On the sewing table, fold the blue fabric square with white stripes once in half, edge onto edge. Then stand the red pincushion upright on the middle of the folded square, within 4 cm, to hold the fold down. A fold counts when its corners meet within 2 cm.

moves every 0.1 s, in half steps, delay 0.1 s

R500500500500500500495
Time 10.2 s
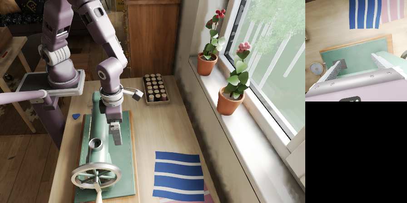C545 R477648356500600500516500401110e451533387

R513502500500508500500
R536506501500520500486
R565514503500538500500
R593522505500554500477
R608532505500568500500
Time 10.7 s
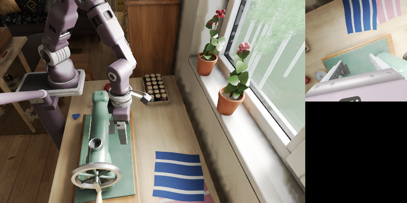C545 R485649357500600500498500400087e456535387

R611540501499574498494
R603550499499578498500
R593560496499580498493
R585566494499580498500
R580570492498582496494
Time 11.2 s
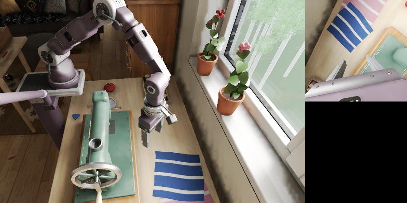C545 R511661357499600500438499422074e476553390

R577572491498580496500
R577574491499580498494
R575572491499578498500
R569568492498572496500
R556554492498558496500
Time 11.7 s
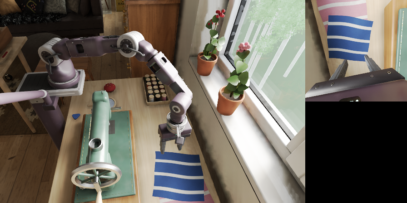C545 R529679355498600500402498479062e489579391

R542540496500542496500
R524522495500526496500
R512510497499512498497
R503502497499502498497
R501500497499500498497
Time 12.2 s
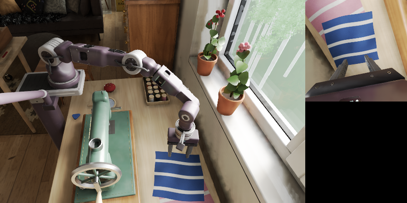C545 R537686354499600500400499505062e492595389

R500500500500500500497
R500500500500500500497
hold
hold
hold
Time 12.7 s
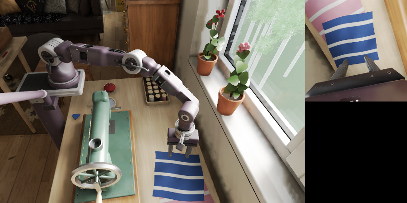C545 R537686354500600500400500505059e492594389

R502520499
R502540499
R500548500
R500540500
R500534500
R500526500
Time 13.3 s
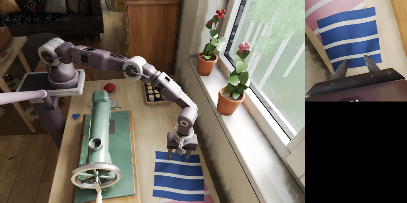C545 R537694354500600500400500505059e492601388

R500516500
R501506502
R496504515500498500500
R494504529
R491504542500496500500
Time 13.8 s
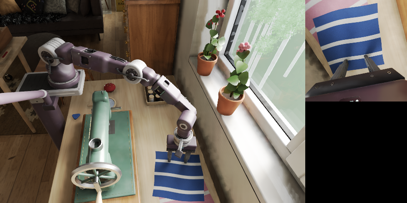C545 R537697355500600500400500505059e492603388

R489504547500496500500
R490504549500494500500
R490504549
R489504547500496500500
R488504550502496499500
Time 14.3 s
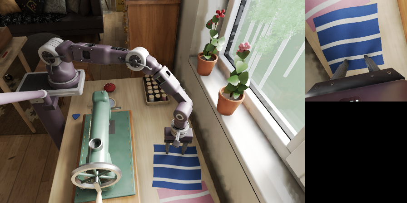C545 R534697365500600499400500501059e494595397

R490504549503494501500
R489504547
R491504542500496500500
R491502533
R496496520
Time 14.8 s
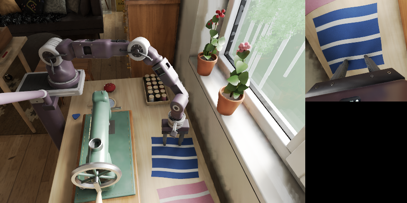C545 R532697376500600500400500497059e494590405

R499486507
R505470506
R513456509
R534454522
R553460533
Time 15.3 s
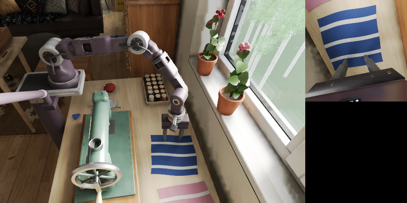C545 R533692379500600500400500497059e494585408

R554472535
R541482527
R523492516
hold
hold
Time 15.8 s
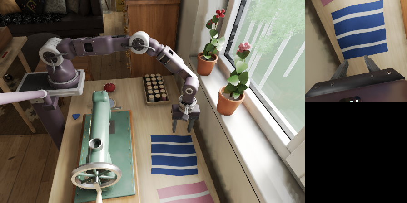C545 R543685386500600500400500497059e495588411

hold
R503522501
R504542500500502500500
R504552500500504500500
R504546500500504500500
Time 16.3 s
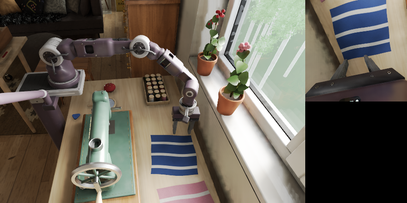C545 R544690386500600500400500498059e495592411

R503536501
R502528499
R502516499
R500506500500500500483
hold
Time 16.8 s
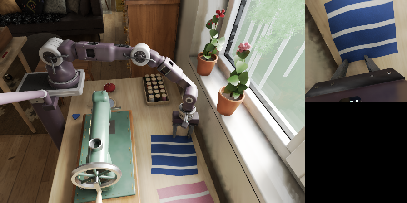C545 R544697386500600500400500499059e496599409

hold
hold
hold
hold
R498504501500500500490
R498504501500500500490
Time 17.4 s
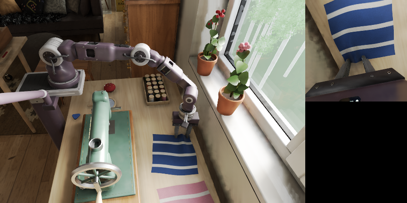C545 R544697386500600500400500499042e496599410

R498504501500500500491
hold
hold
hold
hold
hold
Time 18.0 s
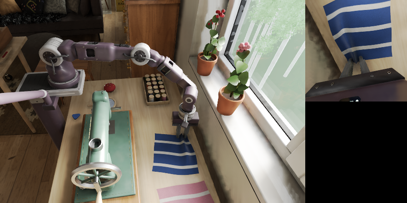C545 R544697386500600500400500499023e496599410

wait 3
R501496502
R501486502
R500468500
R498456501498496501500
R499460503489470501500
R502470504478442504507
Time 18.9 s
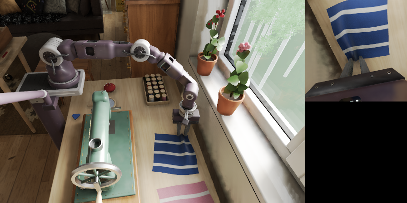C545 R544692386500600499400500498023e495594410

R501476506469416510500
R501480506464404517500
R502484508460398523500
R502490510459398530500
R502498508460400536500
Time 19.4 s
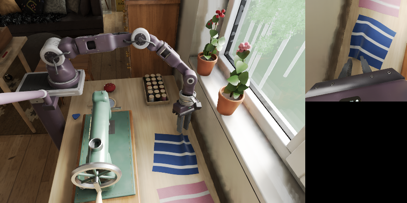C545 R544685388500597474424483437030e494590425

R502504508461410540500
R501508506468424539500
R503508505472440535500
R501504502483466521500
hold
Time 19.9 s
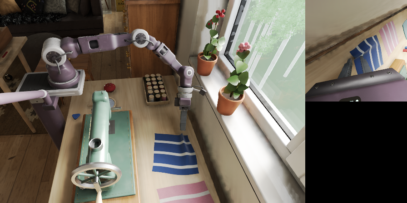C545 R545686389500584446494446416030e492598438

R500500500
hold
hold
R498510492
R498518486
R496522482
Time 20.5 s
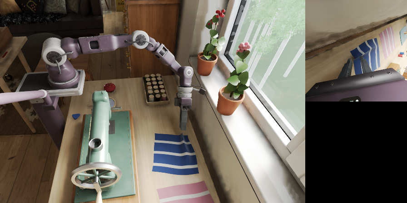C545 R545687389500582443500443418030e492599438

R497522484
R498522486
R500520487
R500512491
hold
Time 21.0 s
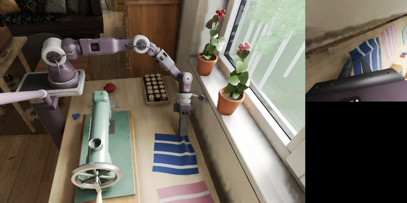C545 R544692385500582443500443418030e493603436

hold
hold
R500500500500498500485
hold
hold
hold
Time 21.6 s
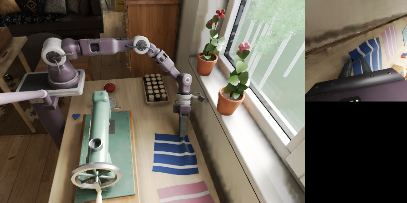C545 R544693385500582443501443418030e493603436

hold
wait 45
R500500500500500500492
R500500500500500500492
R500500500500500500492
hold
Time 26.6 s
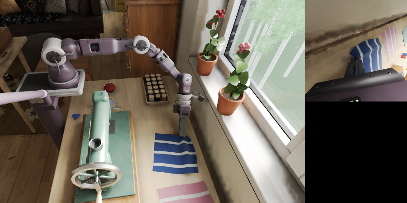C545 R544693385501583444501444417005e493603436

R500500500500500500495
hold
hold
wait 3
R505488497540502501500
R511472495576502502500
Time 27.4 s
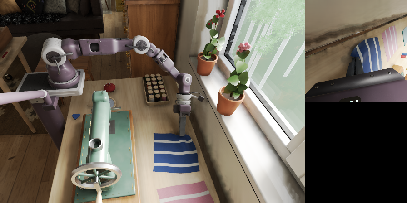C545 R544693385500584445501445417002e493603436

R507448481590500500500
R495436465577500500500
R484428441549504497500
R479436422521512497500
R488468389504520494500
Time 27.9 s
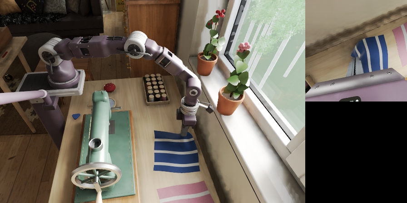C545 R543679376501600499499499400002e493584399

R500504361497526488500
R516544367493530479500
R529564396487530473500
R532562441488522475500
R527546477492510482500
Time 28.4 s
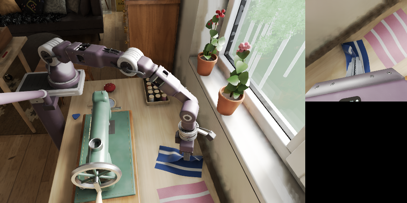C545 R546685348514599494476497403002e489591383

R515524495
R507512501
R503502501499500498500
hold
hold
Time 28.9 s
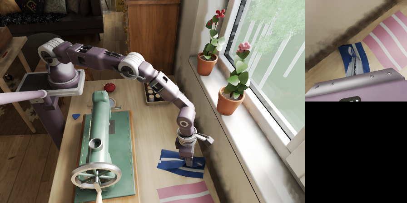C545 R548690347519598491474496404002e490595383

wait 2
R505502496499500498500
R511502490498500496500
R514500487498500496500
R514498487498500496540
R509500491498500496540
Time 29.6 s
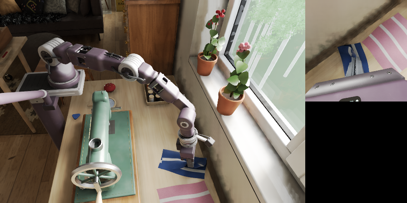C545 R550690345521597490474496403002e490596383

R503502497499502498540
R500500500500502500540
R500500500500500500540
R500500500500500500520
hold
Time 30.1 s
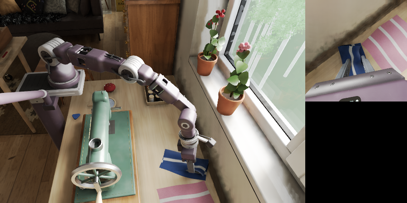C545 R551690344522597489474495404042e490598382

hold
hold
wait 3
R500476500500500500504
R499450503500498500511
R489432518500496500500
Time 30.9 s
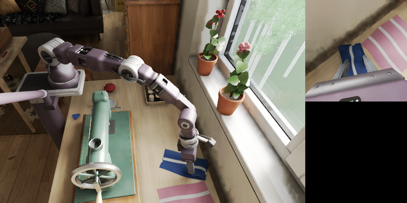C545 R551689344522597489473495404050e489596382

R477430541499490503505
R458448575501482506500
R442474602501474511503
R430492616501472513500
R427496622501470513500
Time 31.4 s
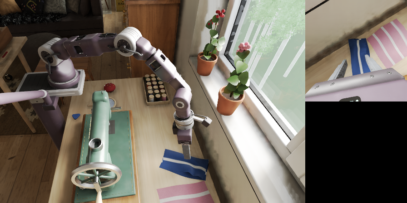C545 R544675357521597491485494401066e487574390

R427498622501470513500
R426498625501470513505
R427500622503470512500
R427500622503470512503
R427498622501470513500
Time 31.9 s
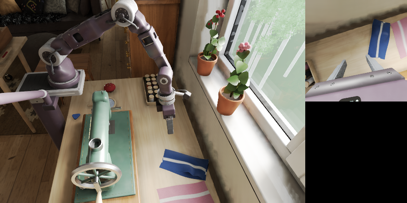C545 R526674387514599496510494401071e483558407

R427498622501470513500
R428498621501470513500
R428498620501470513505
R422500618501470513500
R415500612503472512500
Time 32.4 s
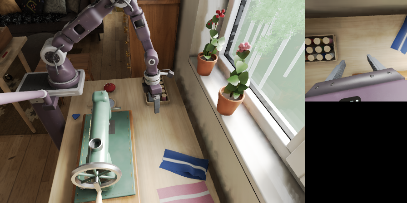C545 R508673416506600498535496407079e478551427

R406500605502474510500
R399500600503478505504
R392500590502482504500
R387500583501482502500
R383500576501484502500
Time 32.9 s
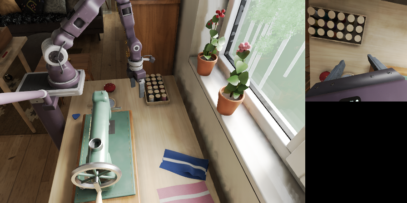C545 R485673441501600500554499416083e467547446

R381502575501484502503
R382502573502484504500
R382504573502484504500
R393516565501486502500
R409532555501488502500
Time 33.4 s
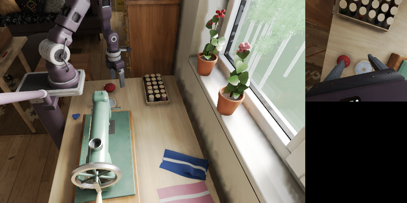C545 R457673459501600500564499424086e447545465

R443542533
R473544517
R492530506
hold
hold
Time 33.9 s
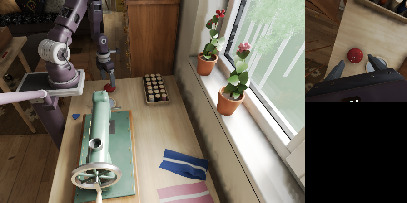C545 R444682467501600500568499427086e441554477

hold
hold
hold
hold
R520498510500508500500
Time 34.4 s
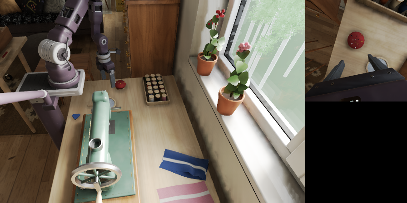C545 R444682467500600500568500427086e441554477

R541496521500516500500
R561496531500526500500
R567494535500530500500
R562496533500526500500
R544496524500520500500
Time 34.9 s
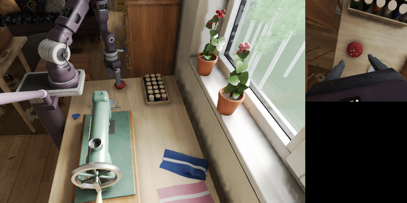C545 R454681472500600500556500417086e444554475

R525498515
hold
hold
hold
R496520500
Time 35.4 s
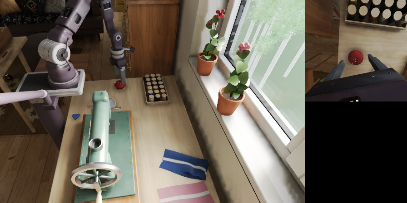C545 R460681476500600500549500413086e445554475

R494538501
R494550501
R496550500
R497546499
R500538500
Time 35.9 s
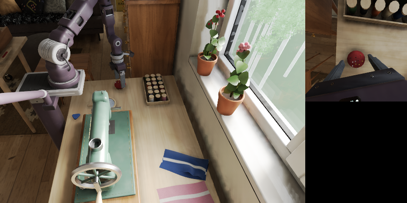C545 R459689476500600500549500413086e448562479

R500522500
R500508500
hold
R500500500500500500461
hold
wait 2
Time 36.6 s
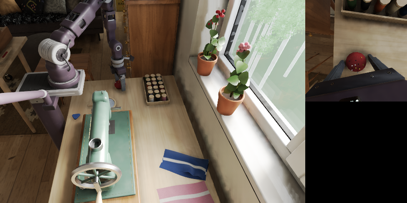C545 R459695476500600500549500413086e450567480

hold
hold
hold
hold
R500496500
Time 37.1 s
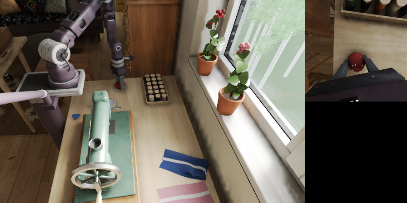C545 R459695476500600500549500413053e450567480

R501478497
R505454496
R506434493500500500497
R505424491
R505432491
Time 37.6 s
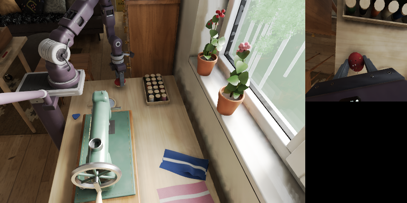C545 R459687475500600500549500413050e448559477

R504448494
R503472497
hold
R502498499
hold
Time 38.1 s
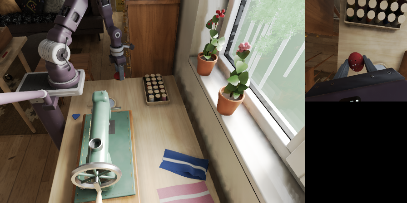C545 R460676473500600500549500413049e443550472

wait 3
R516500482
R537498461
R559498437
R573498424
R581498414
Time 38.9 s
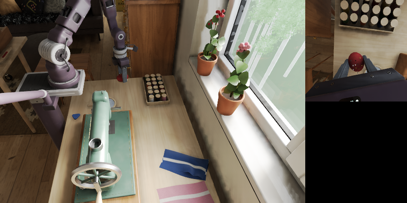C545 R467676467500600500549500413049e450549467

R584496410
R585496408
R582496407
R580498406499502498500
R578498402
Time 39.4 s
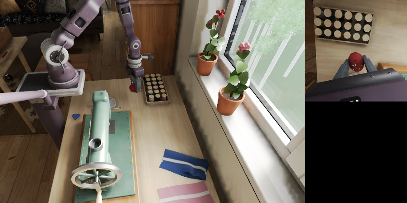C545 R487675445499600500549501413049e468549448

R573500400498506496500
R569500397498510496500
R566502395498512496500
R561502394498514496500
R560502393498514496500e524522434
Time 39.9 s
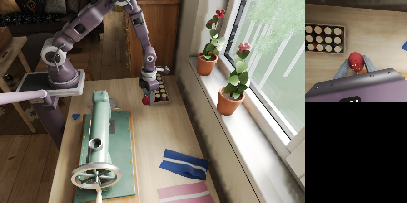C545 R505675420500600500544500410049e478552427

R560502391498514496500e523526434
R560502393498512496500e519528432
R559502393498512496500e517530428
R560502393497512495500e516536429
R560502391497514495500
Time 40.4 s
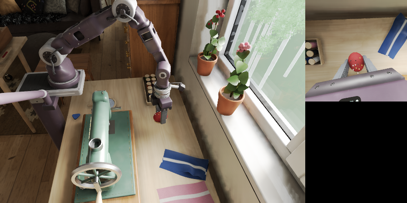C545 R520675393502600500534499406049e484559409

R558502392498514496500
R559502393498514496500
R561502394498512496500
R561504394497512495500
R555512404497512495500
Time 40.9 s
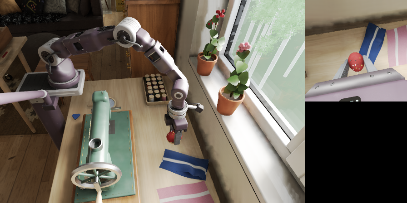C545 R534676366504600499522498403049e487572391

R546524419498510496500
R531546448497506497500
R517562475
R509564496
R504554500
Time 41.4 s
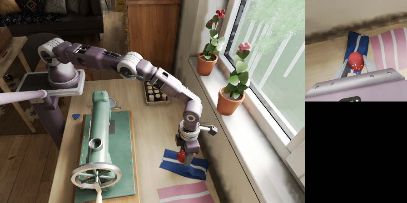C545 R543684349506600497516496401049e489595381

R503542503
R503532501
R501518502
hold
hold
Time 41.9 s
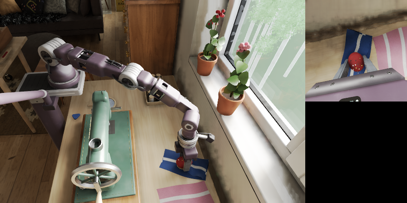C545 R543693349506600496516496401049e489605382

hold
R500500500502500499540
R500500500502500499540
R500500500500500500540
R500500500500500500540
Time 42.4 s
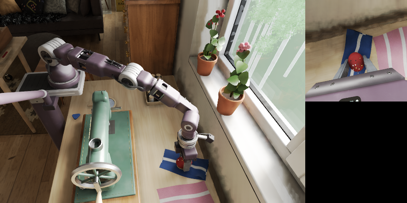C545 R543694349507600497516496401053e489604381

R500500500500500500526
hold
R500490500
R500472500
R501450502
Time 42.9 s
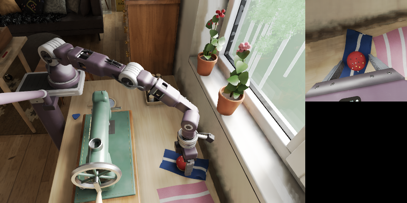C545 R543692349507600497516496401090e489604381

R499434503
R496422506501500502508
R492416515
R489416523500500500508
R485418529
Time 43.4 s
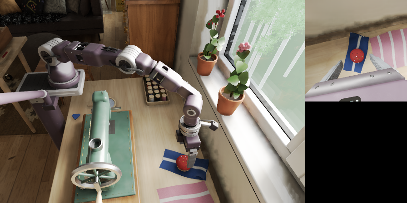C545 R543675351507600497516496401106e488588382

R484430527501500502504
R488450521
R493470514501500502500
R496486506
hold
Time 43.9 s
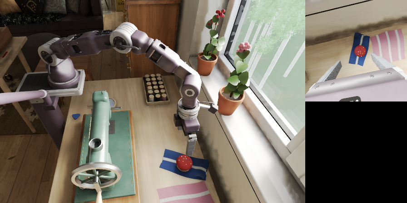C545 R540661356507600497516496401110e485572386

hold
hold
hold
hold
hold
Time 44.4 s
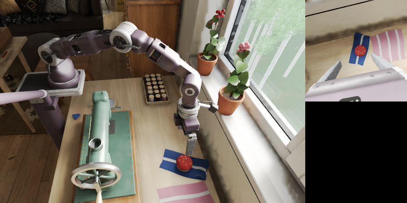C545 R540661356506600497516496401110e485571386

hold
hold
hold
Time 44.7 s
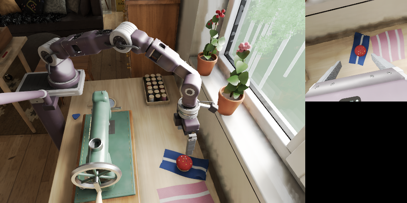C545 R540661356506600497516496401110e485571386

hold
hold
hold
hold
hold
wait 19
done
